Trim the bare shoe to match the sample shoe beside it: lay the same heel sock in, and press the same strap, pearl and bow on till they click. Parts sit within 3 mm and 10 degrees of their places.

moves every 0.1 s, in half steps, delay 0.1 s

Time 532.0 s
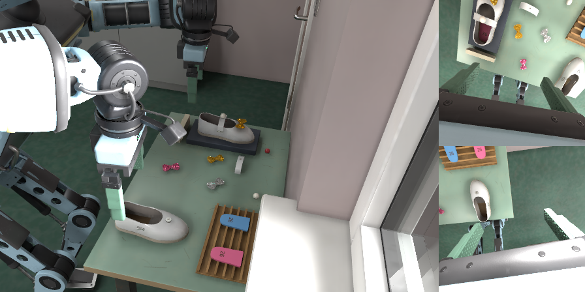C538 R466618369500600501493501400110e399557331 L489627470500600499491499400110e470603538

hold
B500502504
B498508515
B496515529
B495522542
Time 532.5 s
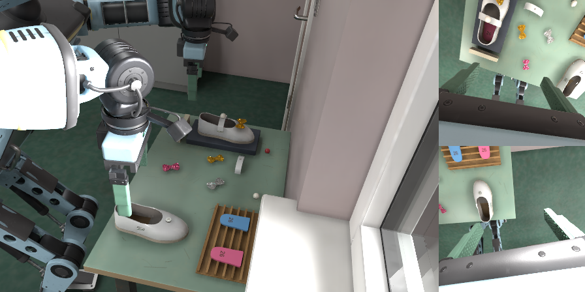C538 R469619376500600501497501400110e404557336 L487627478500600500496500400110e466603546

B493528551
B492531557
B492531559
B492529556
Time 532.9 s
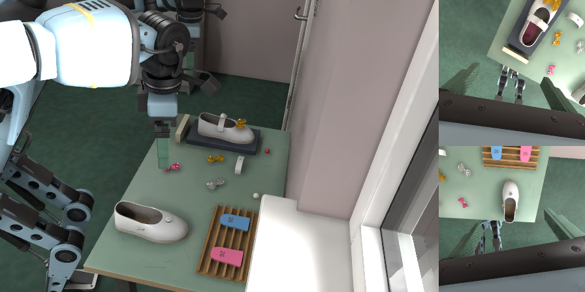C538 R480618413500600500516501401110e422557358 L478627517500600499515499401110e447603576

B493526550
B495522541
B497515529
B498507515
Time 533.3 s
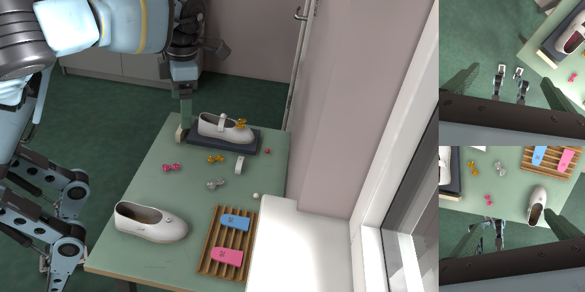C538 R483618434500600500527500404110e432557376 L470627537500600499526499403110e429603595

hold
hold
hold
hold
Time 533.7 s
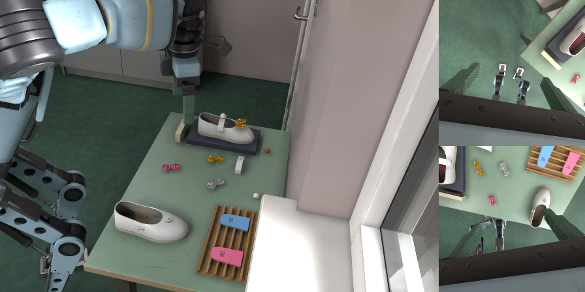C538 R483619434500600501527501404110e433557376 L470627537500600499526499403110e428603596

hold
hold
hold
R507512486500496500500
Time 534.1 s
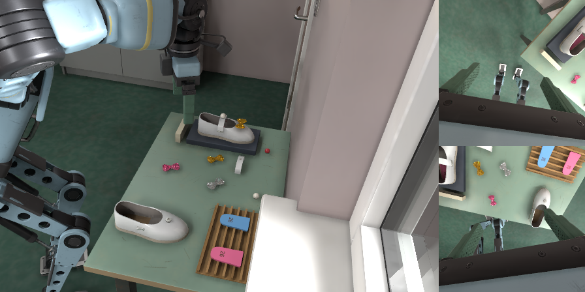C538 R483618435500600501527501404110e433557376 L470627538500600499526499404110e428603596

R518528466500488500490
R530550441500472500500
R538566423500456500492
R543574414499450502500
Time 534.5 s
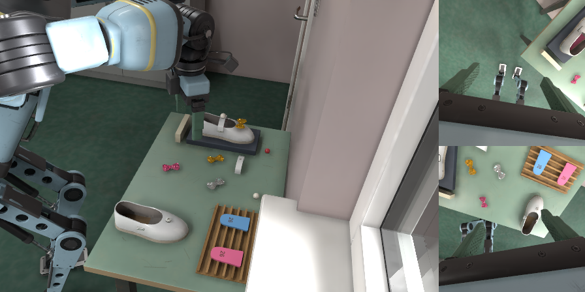C538 R489628423500600501547501412092e434566370 L470627538500600499526499404110e428603596

R543576412497448501492
R543576412498446499500
R543578412498446499500
R543580412498446499500
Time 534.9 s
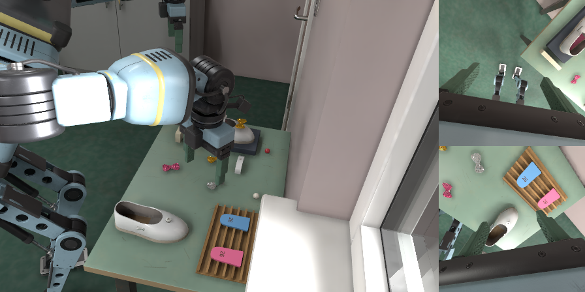C538 R500648402499600500581501441084e435579364 L469627538500600499526499404110e428603596

R542580416500446500500
R540582419500446500500
R537580427499450497500
R526566450499466497500
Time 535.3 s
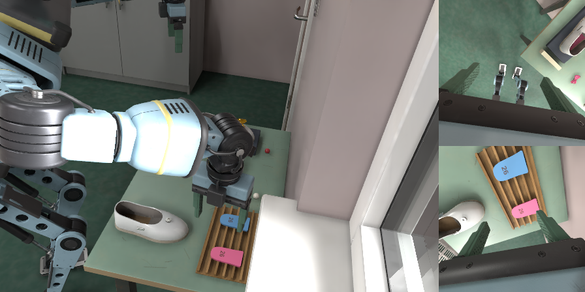C538 R508664386499600500596501473084e438587363 L470627538500600499526499404110e428603596

R515546474498482499500
R509522491
hold
R502500501501500498500
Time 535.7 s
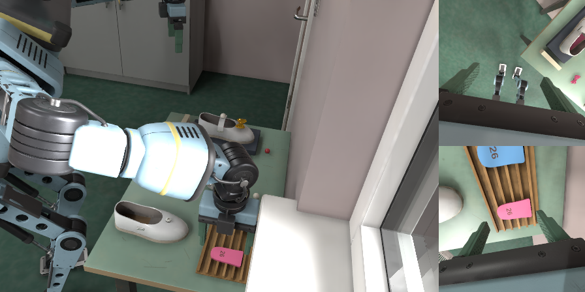C538 R510670383500600500598500481084e440589364 L470627538500600499526499404110e428603596

R500500500
hold
R500502500500500500496
R503514504
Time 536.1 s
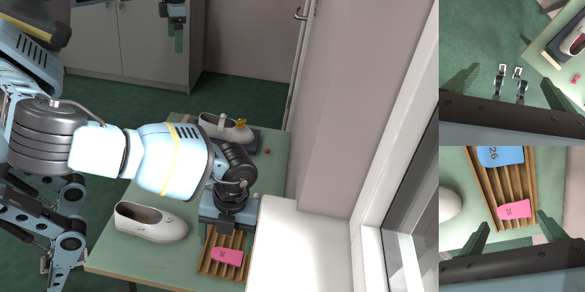C538 R510670383500600500598500481083e440589364 L470627538500600499526499404110e428603596

R505528504500500500494
R505534503
R505532503
R503524504
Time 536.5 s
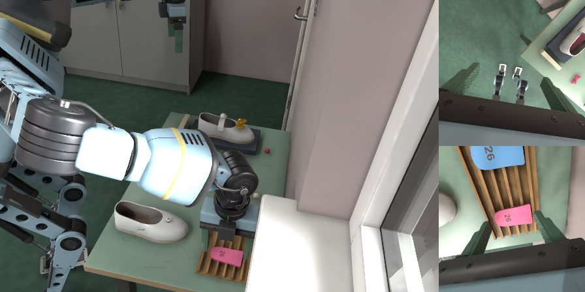C538 R511677384500600500598500481077e443591366 L470627538500600499526499404110e428603596

R501516503
R500508500
hold
hold
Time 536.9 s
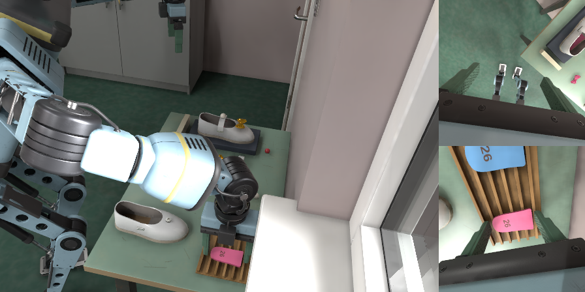C538 R511679384500600500598500481077e444591366 L469627538500600499526499404110e428603596

R500500500500502500488
hold
R500500500500500500500
hold
R497492501
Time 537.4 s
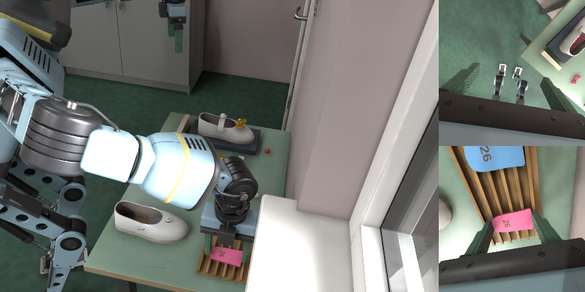C538 R511679384500600500598500480068e444591366 L470627538500600499526499404110e428603596

R494478504
R475464510
R446456521
R426458531
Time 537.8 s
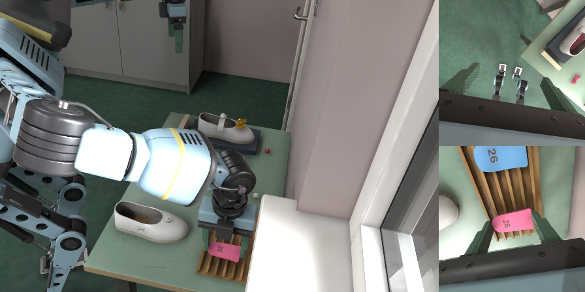C538 R505672386501600500598499480068e437590361 L470627538500600499526499404110e428603596

R417464536
R414470537
R413474539
R411478540501498503500e446616479
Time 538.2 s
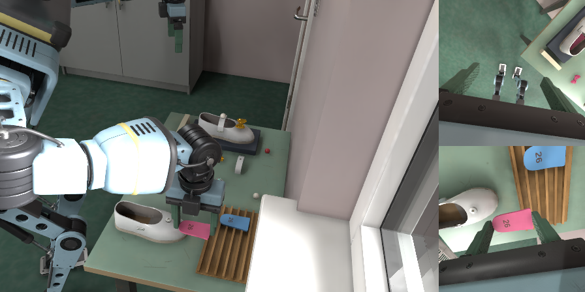C538 R486664394501600500598499481068e422605352 L470627538500600499526499404110e428603596

R409480539e451608490
R408488536e458588500
R410496537e461558499
R426506530e466530497
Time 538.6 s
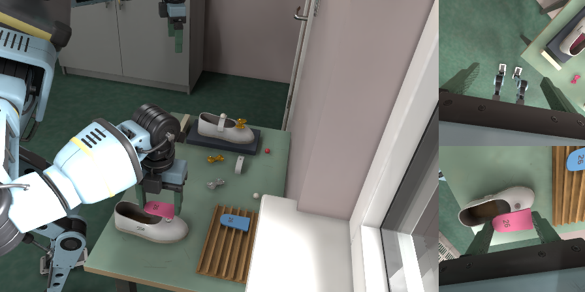C538 R469662401501600500598499482068e412625351 L469627538500600499526499404110e428603596

R449516518e476518500
R473518510e485512499
hold
hold
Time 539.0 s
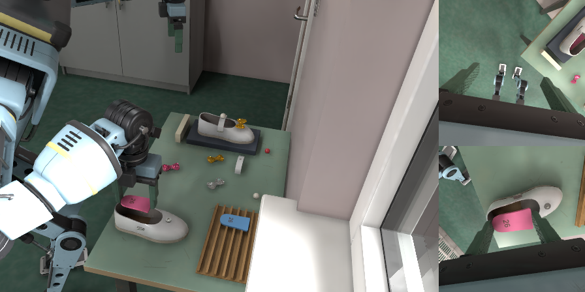C538 R460664405500600500598500482068e408628351 L469627538500600499526499404110e428603596

R500500500
hold
R503508499
R510520498
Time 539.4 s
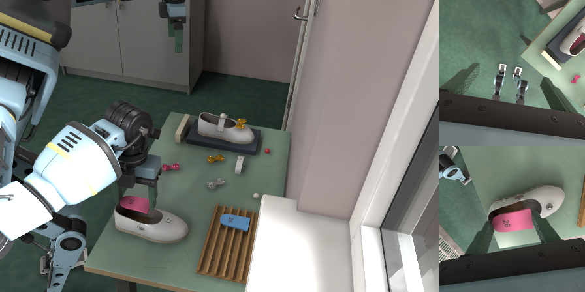C538 R460665405500600500598500482068e408628351 L469627538500600499526499404110e428603596

R512530499
R507538499
R503540499
R501540498
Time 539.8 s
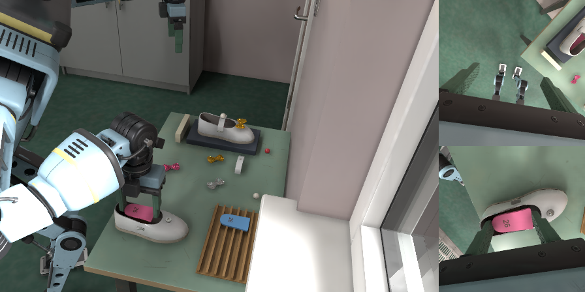C538 R462673405500600500598500481068e408628351 L470627538500600499526499404110e428603596

R503534499
R503526499
R501516498500500500514
R498506499500500500504
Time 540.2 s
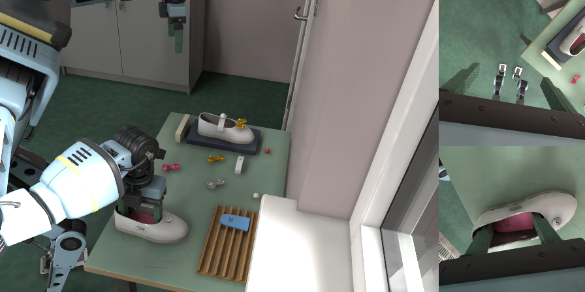C538 R462679404500600500598500481069e407629351 L470627538500600499526499404110e428603596

R500500500501500503491
R503498499501500507489
R503498499502500510492
R499498502502500510500
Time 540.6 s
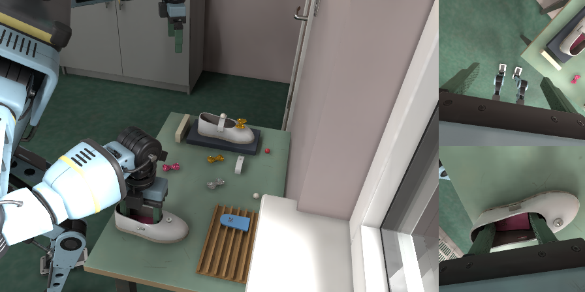C538 R462679404495600501598505481061e409627351 L470627538500600499526499404110e428603596

R497500501501500507483
R496500500
hold
hold
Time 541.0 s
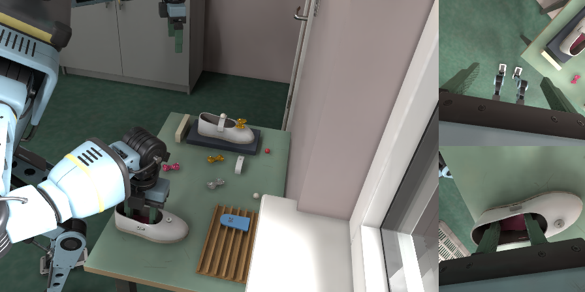C538 R462679404492600501598508482044e410625350 L469627538500600499526499404110e428603596

R500502500
R500502500500500500490
hold
hold
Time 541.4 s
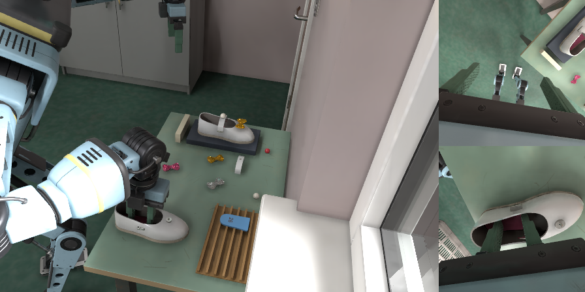C538 R462679404492600501598508481034e410625350 L470627538500600499526499404110e428603596

hold
R500488500499500497500
R498466499499500493500
R498452499498500490500
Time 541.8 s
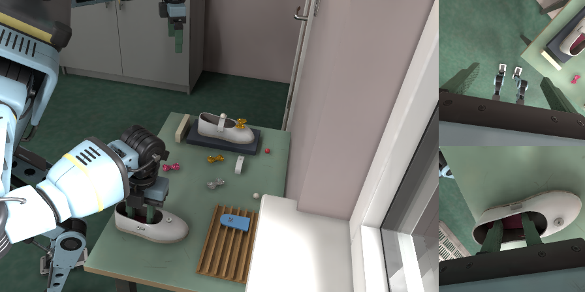C538 R462675404495600501598505482034e409627351 L470627538500600499526499404110e428603596

R498448499498500490500
R498460499499500493500
R500482500
hold
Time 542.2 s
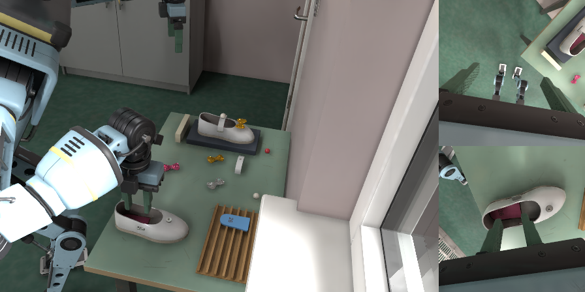C538 R461667404500600500598500482034e408628351 L469627538500600499526499404110e428603596

hold
hold
R511490510
R523482522500500500505
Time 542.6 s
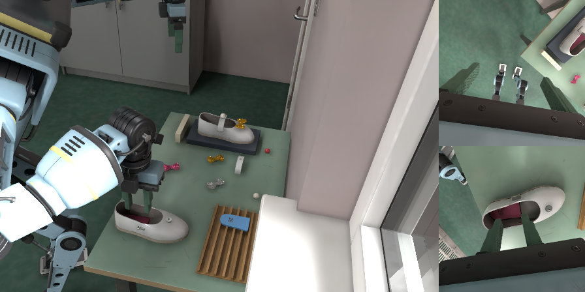C538 R462666405500600500598500482034e409626351 L469627538500600499526499404110e428603596

R537484535
R545490541
R548492540501502498504
R555492548e576370545
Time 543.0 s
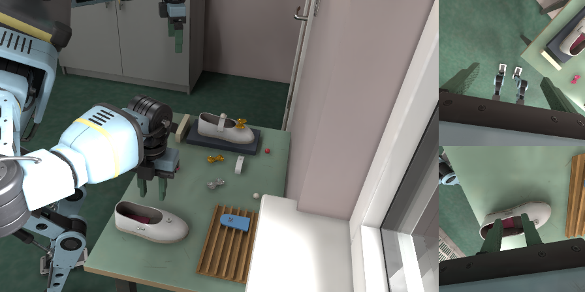C538 R471664413500600499598500481038e424600353 L470627538500600499526499404110e428603596

R564496561e590390567
R572500572e594414582
R581500576e592438592
R584502579e587462596
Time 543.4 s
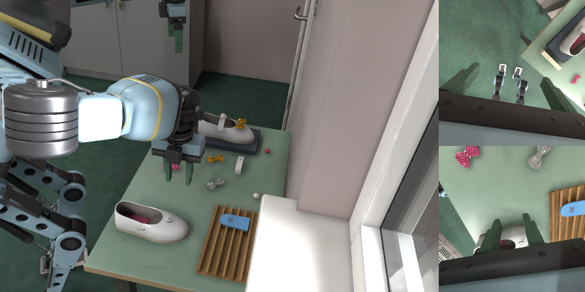C538 R486663428499600499598500480038e444580371 L470628538500600499526500404110e428603596

R585504582501500498505e580480597
R585508582
R585510582
R583512581501500498497e561540582
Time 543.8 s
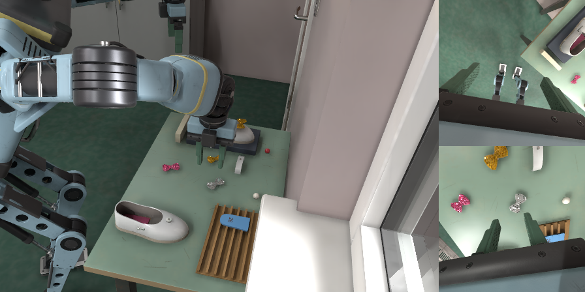C538 R505665446500600499598500480043e460577393 L470627538500600499526499404110e428603596

R581516578e556570568
R571522564e544566562
R549524545e526544548
R526518525501502498500e516524532
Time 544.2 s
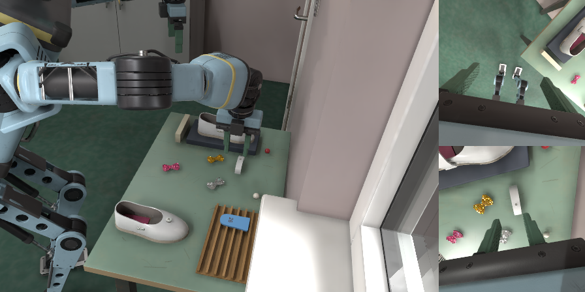C538 R520669462500600500598500480040e470590407 L470627538500600499526499404110e428603596

R512508508
hold
hold
R500500500
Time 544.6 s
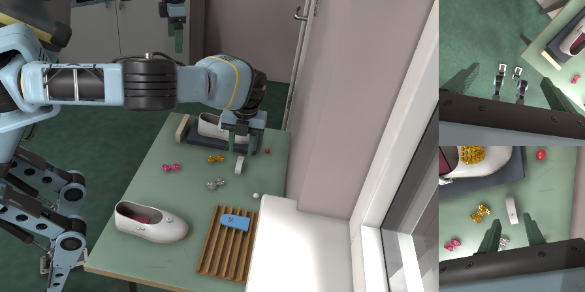C538 R521670462500600500598500479040e471591408 L470627538500600499526499404110e428603596

R500508500500500500490
R502524501500502500500
R502538501500504500500
R502538501
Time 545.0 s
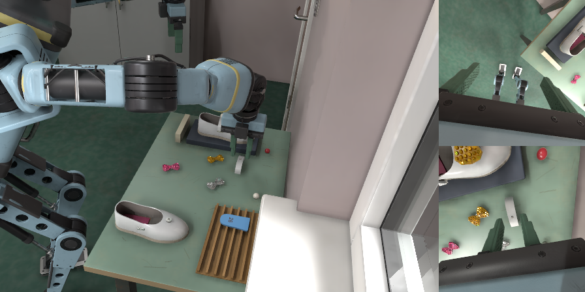C538 R521676462500600500597500478030e471593409 L470627538500600499526499404110e428603596

R500528500
R500514500500500500500
hold
hold
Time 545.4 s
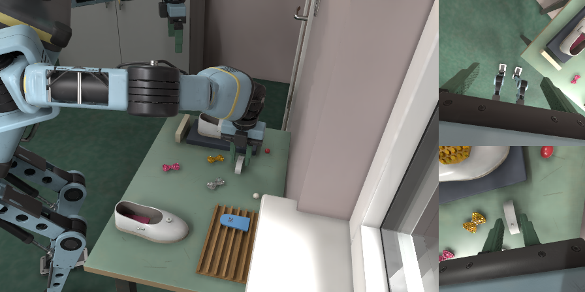C538 R521679462500600500597500477030e472595410 L469627538500600499526499404110e428603596

R500500500500500500483
hold
hold
hold
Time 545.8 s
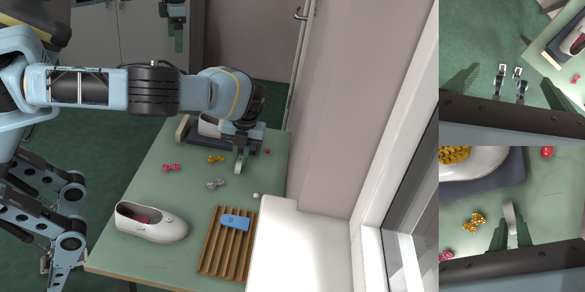C538 R521679462500600500597500477015e472595410 L469627538500600499526499404110e428603596

R501494498
R497480496
R484466486
R461462462
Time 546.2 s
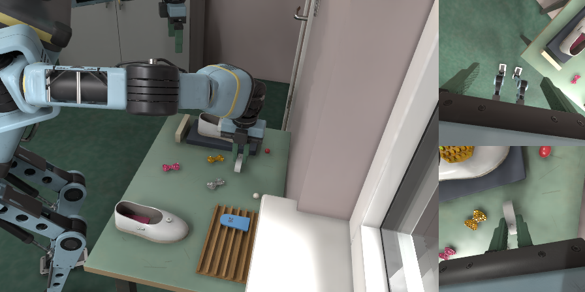C538 R520674461500600500597500478015e471593407 L470627538500600499526499404110e428603596

R442466440
R435472432
R433476431499498502500
R431478430e445498410
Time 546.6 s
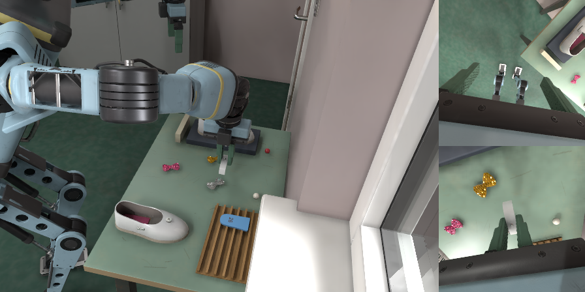C538 R506668447501600500598499478015e462587389 L469627538500600499526499404110e428603596

R429480429
R430482427501498503500
R430484427
R428488428
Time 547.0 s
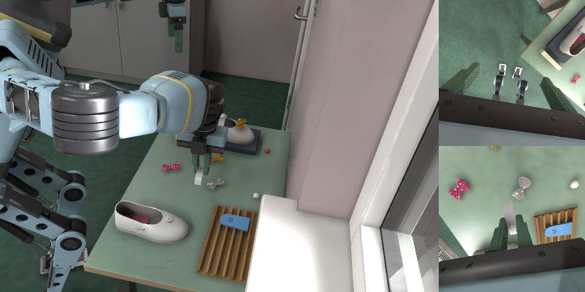C538 R489663429500600501598500479015e447589370 L470627538500600499526499404110e428603596

R428488428
R430490427
R430492427499498502500
R430496427
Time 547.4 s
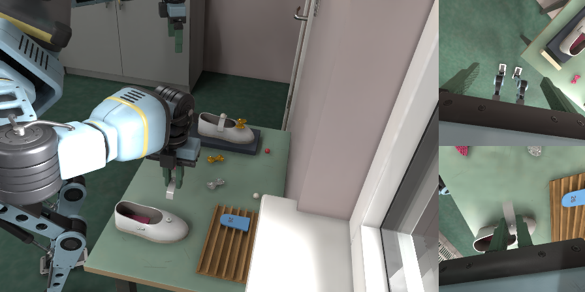C538 R476661415500600501598500480015e427601354 L470627538500600499526499404110e428603596

R438502435
R453510454
R472512471e460532492
hold
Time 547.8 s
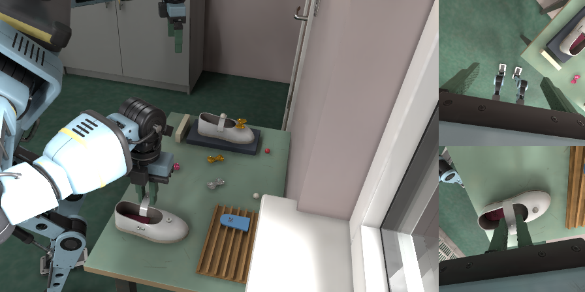C538 R465663404500600501598500481015e411615349 L469627538500600499526499404110e428603596

R497502496
hold
hold
R500516500500500500492
R500530500500500500492
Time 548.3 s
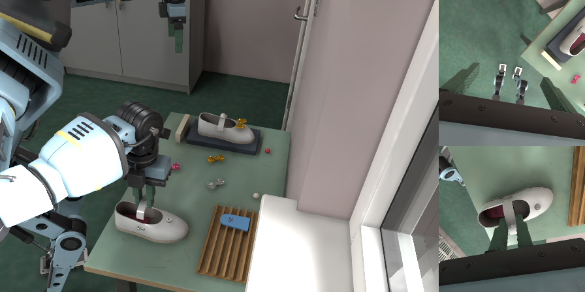C538 R465664404500600500598500480015e411615349 L469627538500600499526499404110e428603596

R499534497500500500492
R500530500
R500522500
R500514500
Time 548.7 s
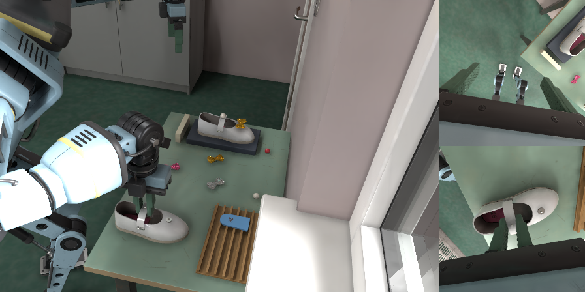C538 R465670404500600500598500480015e410616349 L469627538500600499526499404110e428603596

hold
hold
hold
R501500498500500500500
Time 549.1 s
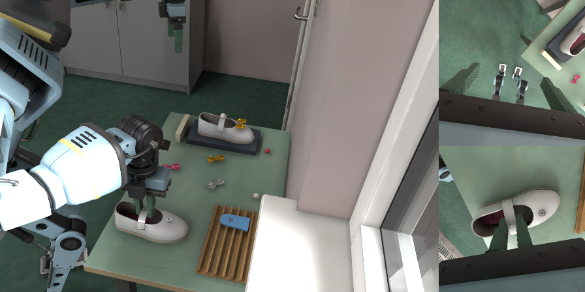C538 R465671404501600500598499480015e410616349 L469627538500600499526499404110e428603596

hold
hold
R500502500
R500502500500500500515
R500502500500500500510
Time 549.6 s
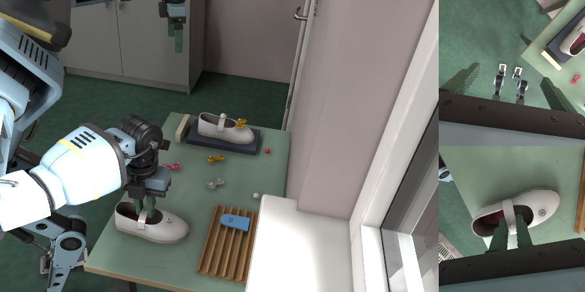C538 R465671404501600500598499481015e410616349 L469627538500600499526499404110e428603596

hold
hold
R500498500
R500486500501500503500
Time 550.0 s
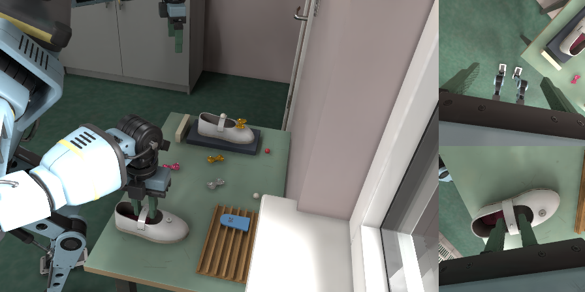C538 R465671403501600500598499481025e410616349 L470627538500600499526499404110e428603596

R502470501501500503503
R530458512500516500500
R569454528498536499504
R598470541500552500500
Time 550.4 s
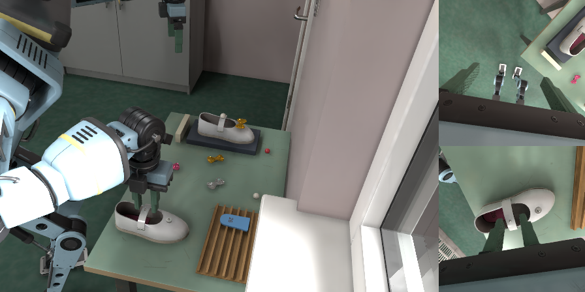C538 R470664405500600500596500472032e419608351 L469627538500600499526499404110e428603596

R612492548500564500505
R618508549500568500500e609420569
R618516549499568497500e602446579
R618524549499568497500e596466587
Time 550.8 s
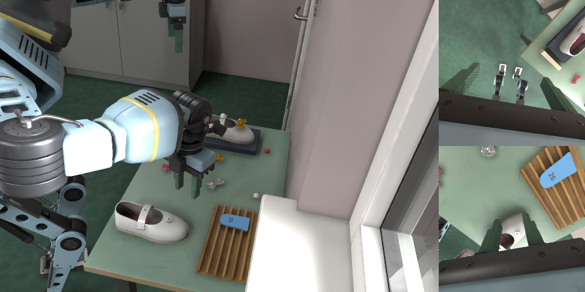C538 R494662416499600500572500431037e443591366 L470627538500600499526499404110e428603596

R617528548501570498500
R615534547502568496500
R611538546500566496500
R587538536499550497500
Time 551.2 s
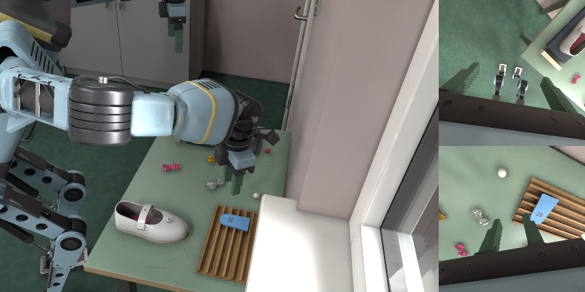C538 R520669427500600500528500404037e462590389 L470627538500600499526499404110e428603596

R557536525501530498500
R529524509501514498500
R509510500
R501502498
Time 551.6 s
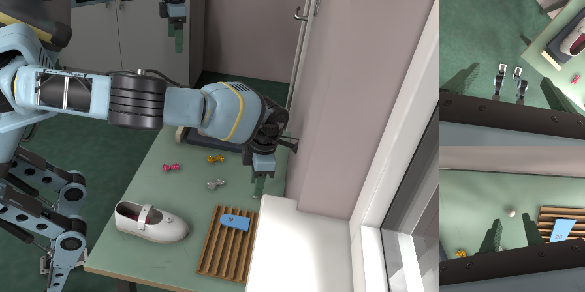C538 R530675432500600500507500400037e467594397 L470627538500600499526499404110e428603596

hold
R500502500500500500491
R502510501
R502524501
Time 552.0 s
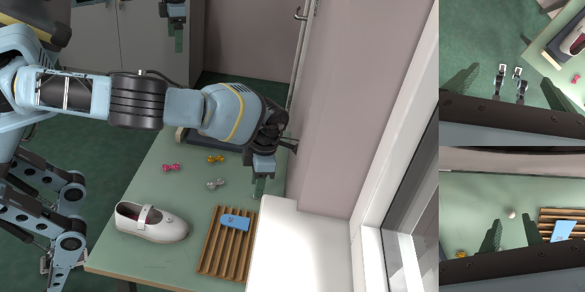C538 R531676432500600500507500400028e467594397 L469627538500600499526499404110e428603596

R502532501
R502532501
R500520500
hold
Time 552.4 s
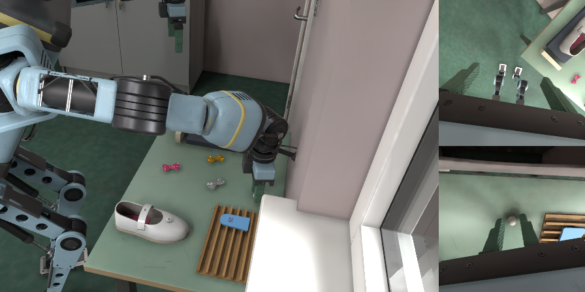C538 R531682433500600500507500400028e468597399 L470627538500600499526499404110e428603596

hold
R501500498500500500484
hold
hold
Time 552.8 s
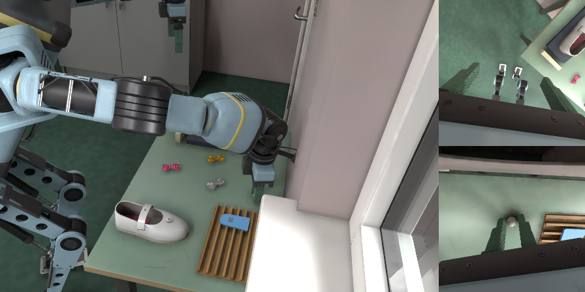C538 R531682432500600500507500400015e468597399 L470627538500600499526499404110e428603596

hold
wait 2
R494482499500498500500
R483464494500494500500
R450454479500474500500
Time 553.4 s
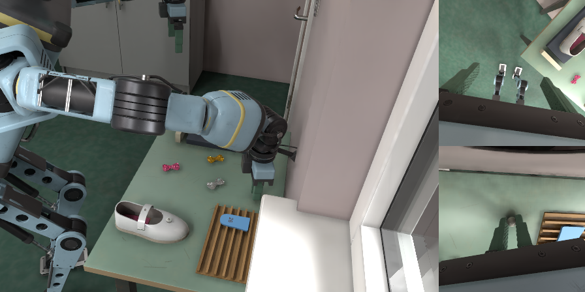C538 R529678432500600500510500400015e467595396 L470627538500600499526499404110e428603596

R416452463500452500500
R397456456502440501500
R391462455501434503500e420496398
R389468454499434502500
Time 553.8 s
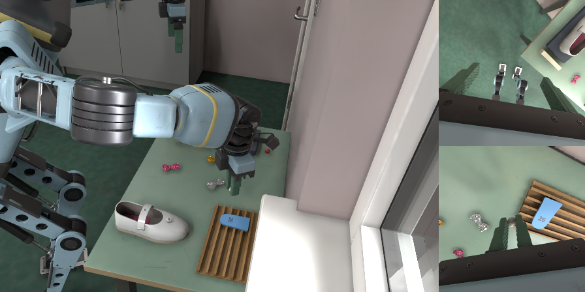C538 R508668423501600500550500413015e452589375 L469627538500600499526499404110e428603596

R388470452499434502500
R388472452498432504500
R385476453498432504500
R387482454500434504500
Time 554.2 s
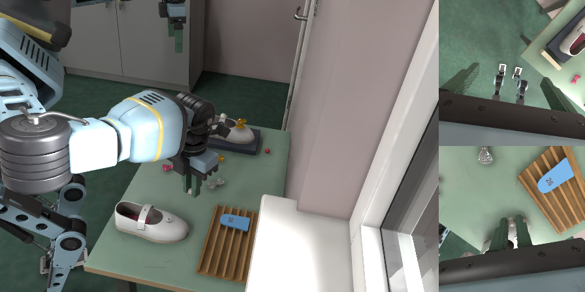C538 R481661410501600500589499455015e430598356 L469627538500600499526499404110e428603596

R393488454501440503500
R419498466499458502500
R448508478499478502500
R475508488498490504500
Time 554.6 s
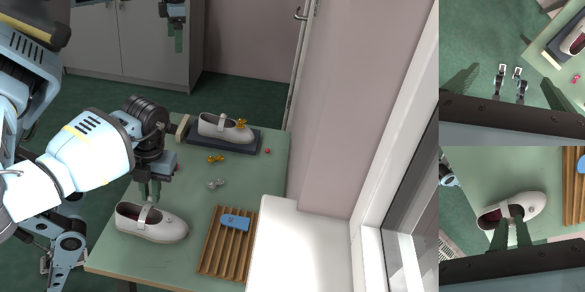C538 R466661404501600501598499479015e412616349 L469627538500600499526499404110e428603596

hold
hold
hold
R500512500500500500493e498496499
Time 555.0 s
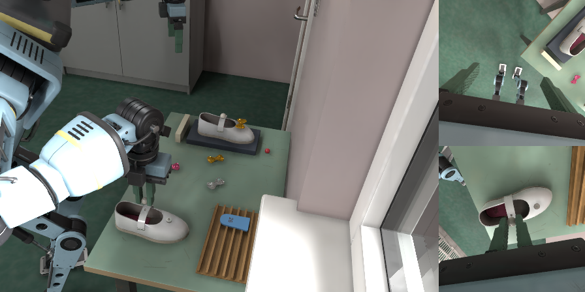C538 R465662404500600500598500481015e411617349 L469627538500600499526499404110e428603596

R501524498500500500493e495496497
R499526497500500500493
R500522500
R499516502
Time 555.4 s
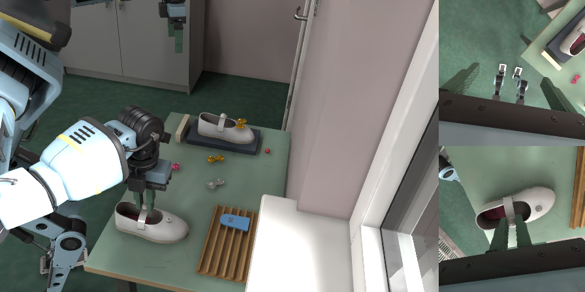C538 R465667403500600500598500481014e411616349 L470627538500600499526499404110e428603596

R500510500
hold
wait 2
R500500500
hold
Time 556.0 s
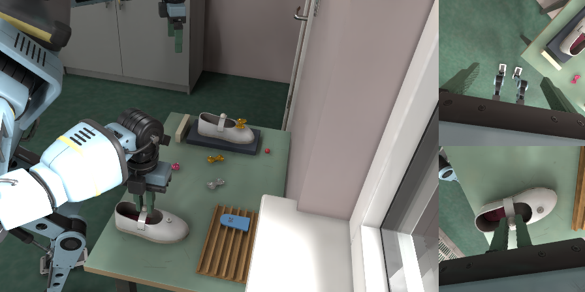C538 R465667403500600500598500481014e410617349 L469627538500600499526499404110e428603596

hold
hold
R502500501500500500515
R502500501500500500510
hold
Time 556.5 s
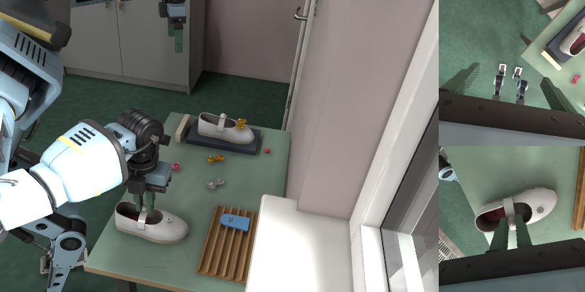C538 R465667404500600500598500481024e411616349 L469627538500600499526499404110e428603596

hold
R500494500
R502476501
R513464519500506500507
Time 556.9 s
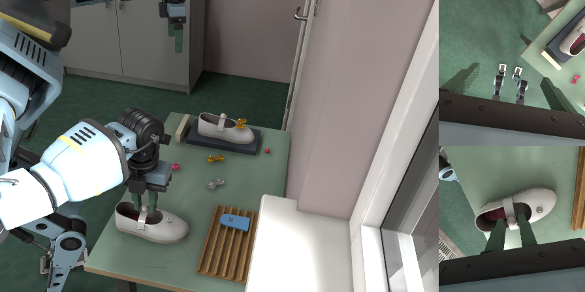C538 R466664404500600500598500480024e411616349 L469627538500600499526499404110e428603596

R536466559500524500500
R557476591500540500509
R566490604500548500500
R568504609501552498509e619404585
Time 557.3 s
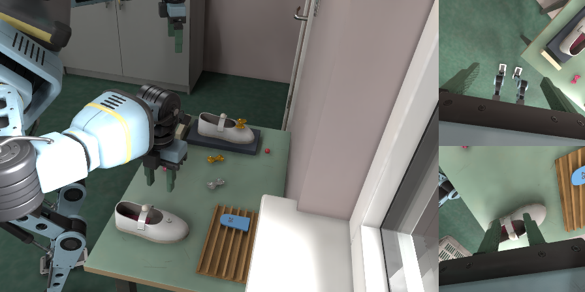C538 R476660421500600500590500456040e433594358 L470627538500600499526499404110e428603596

R567514611501554498500
R569520612501556498500
R569524612501556498500
R567530611503554499500
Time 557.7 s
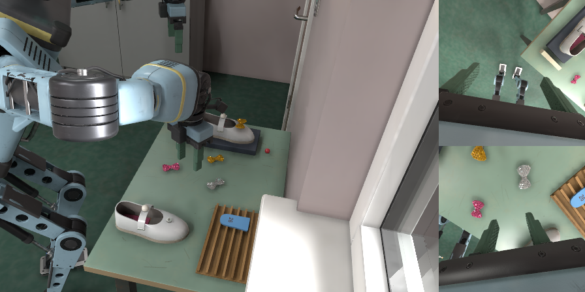C538 R490664445500600499564499423049e456582383 L470627538500600499526499404110e428603596

R567538607504554497500e570514610
R561544595502550496504e557542591
R542544566501532498500e539556558
R523536535501516498497e521544530
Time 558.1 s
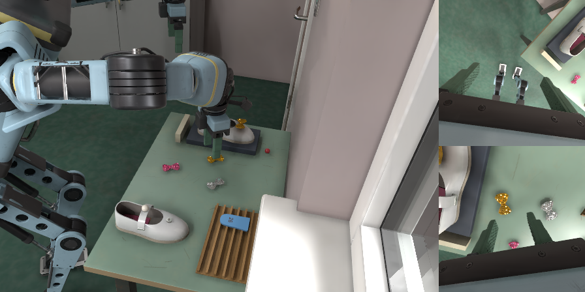C538 R502672466500600499535499406053e469589403 L470628538500600499526499404110e428603596

R511518514e508522511
R503506504503502499500
hold
R498500499500500500500
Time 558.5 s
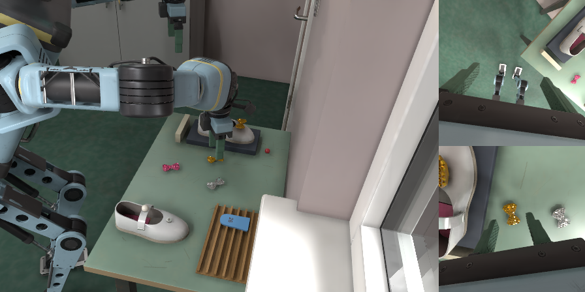C538 R504675468500600500532500405050e470592404 L469627538500600499526499404110e428603596

R500500500
hold
hold
R500516500500500500492
R500532500500500500491
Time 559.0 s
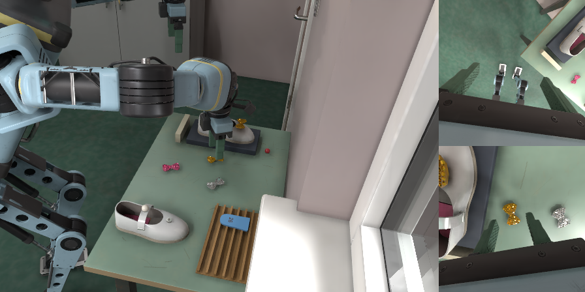C538 R504675468500600500532500405050e470592405 L469627538500600499526499404110e428604596

R500534500
R500528500
R500516500
hold
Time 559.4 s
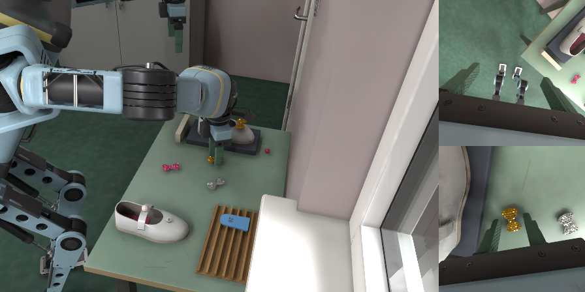C538 R504682468500600500532500405041e471595406 L470627538500600499526499404110e428604596

hold
R498500499500500500485
hold
hold
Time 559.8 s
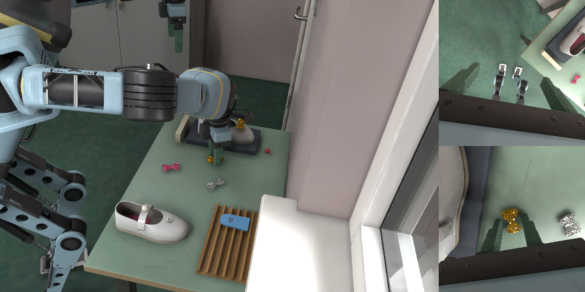C538 R504682468500600500532500405028e471595406 L470627538500600499526499404110e428604596

hold
R501498498
R498482495500498500500
R495466487500496500500
R485460462500484500500
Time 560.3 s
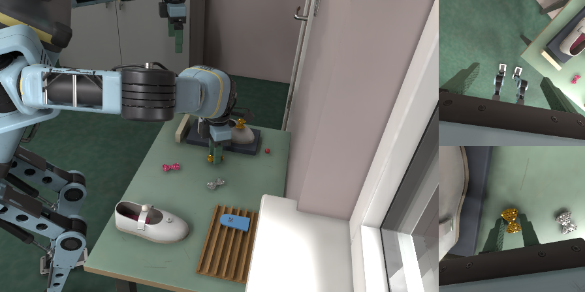C538 R503678466500600500533500406028e470593404 L470627538500600499526499404110e428604596

R475462435500470500500
R470468422499464502500
R470474422499464502500e459500423
R469476424499462502500
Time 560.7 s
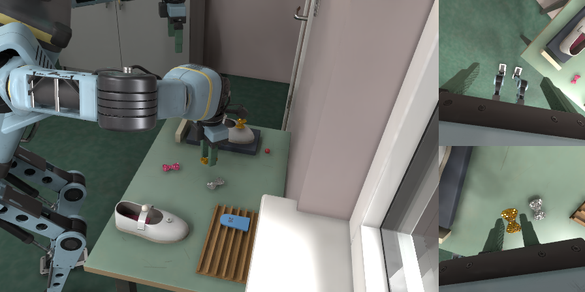C538 R497671450500600500556500417028e461590387 L469627538500600499526499404110e428603596

R469478424499462502500
R470482422499464502500
R470482422499464502500
R469484424500462500500
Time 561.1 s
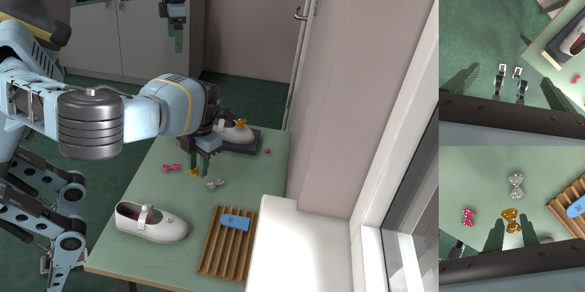C538 R491666433500600500577500436028e449591371 L470627538500600499526499404110e428603596

R469486421500462500500
R469486421499462502500
R469488421499464502500
R469492421497464501500
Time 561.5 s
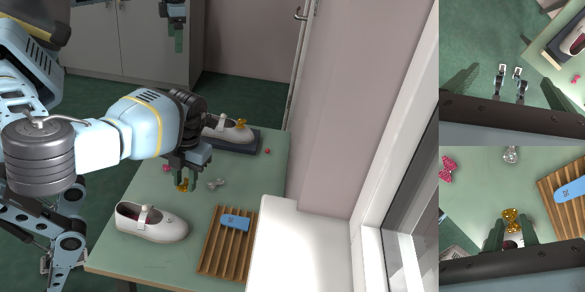C538 R484663416500600501592500461028e433598358 L470627538500600499526499404110e428603596

R469496424497464501500
R476502438499474502500
R484508455499486502500
R491508476
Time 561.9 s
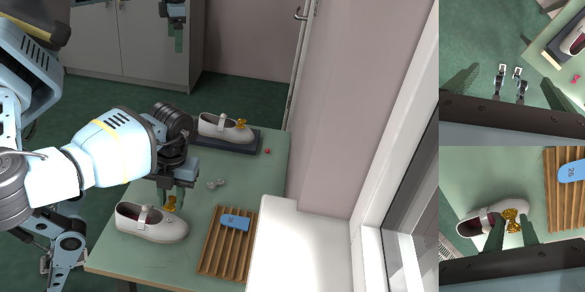C538 R479663402500600500598500480028e420607351 L469627538500600499526499404110e428603596

R498504495500498500500
hold
hold
R501514498498500499490
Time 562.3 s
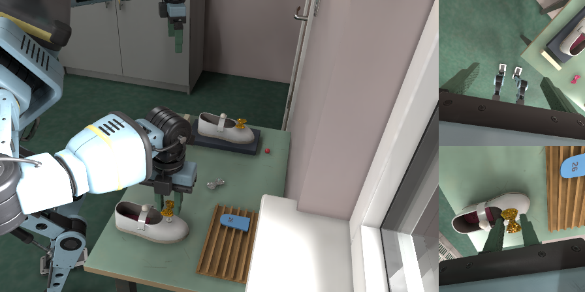C538 R479664401500600500598500481028e420607351 L470627538500600499526499404110e428603596

R499530497498500499490
R498534499500500500490
R500528500
R501520498
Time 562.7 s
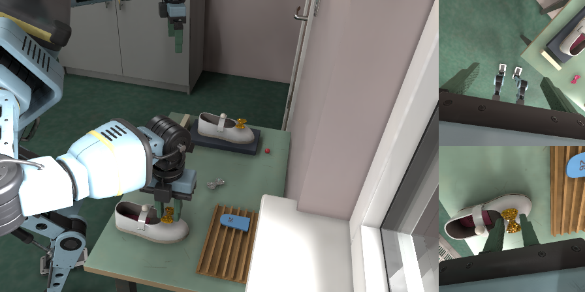C538 R479670401500600500598500481028e420607351 L470627538500600499526499404110e428603596

R500514500
R500508500
hold
hold
R502500501500500500500
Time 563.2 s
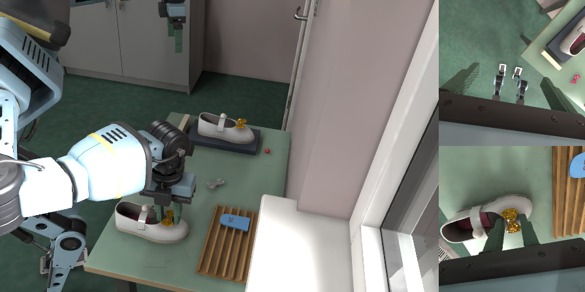C538 R479671401501600500598499481028e420608351 L469627538500600499526499404110e428603596

hold
hold
R500502500
R500500500
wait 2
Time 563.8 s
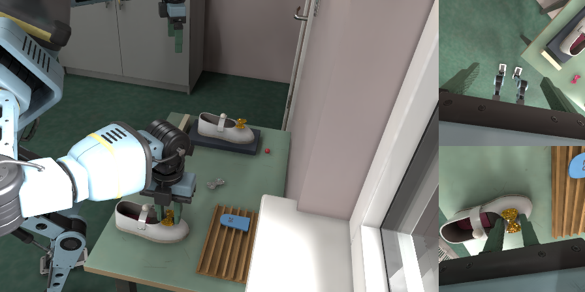C538 R479671401501600500598499481028e420608351 L470627538500600499526499404110e428603596

hold
hold
R500500500500500500514
R500500500500500500509
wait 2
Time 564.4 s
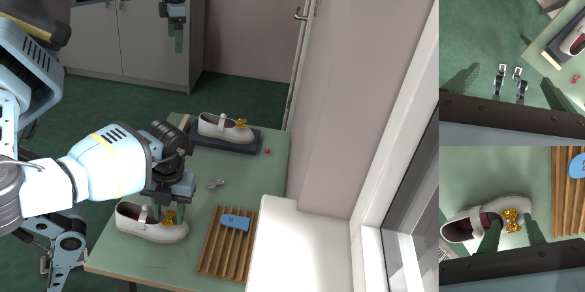C538 R479671401501600500598499481037e420608351 L470627538500600499526499404110e428603596

R500490500499500502500
R498470499
R490440502500502500529
R472406507502502501500
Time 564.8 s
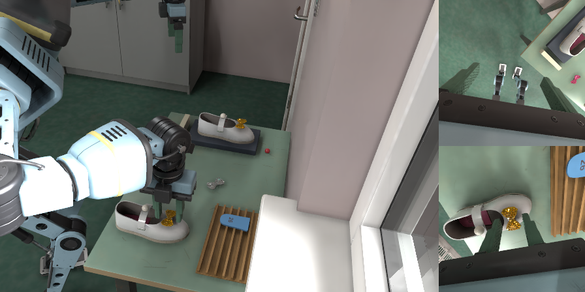C538 R478666401500600500598500481037e419608351 L470627538500600499526499404110e428603596

R449390514502500501538
R424398520
R418426519
R431460514
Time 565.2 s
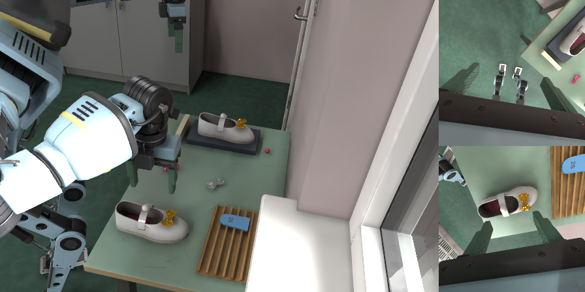C538 R465644404501600500598499481075e413612349 L469627538500600499526499404110e428603596

R456484510
R480496504
hold
hold
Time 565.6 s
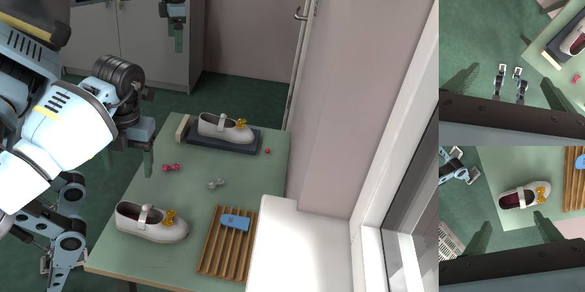C538 R457641405501600500598499481075e412614349 L470627538500600499526499404110e428603596

hold
hold
hold
hold
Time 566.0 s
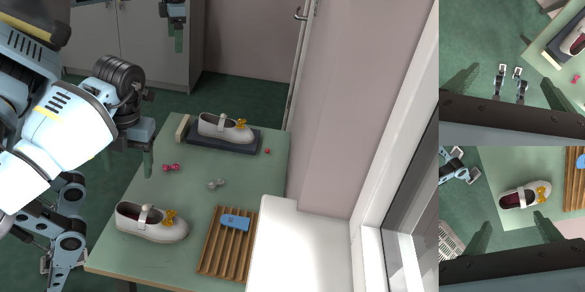C538 R457641405500600500598500481075e412614349 L470627538500600499526499404110e428603596

hold
hold
hold
hold
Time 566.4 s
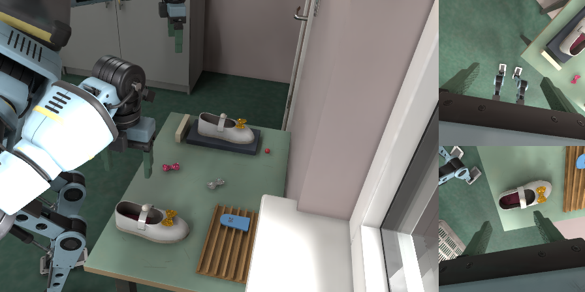C538 R457641405500600500598500481075e412614349 L470627538500600499526499404110e428603596

done
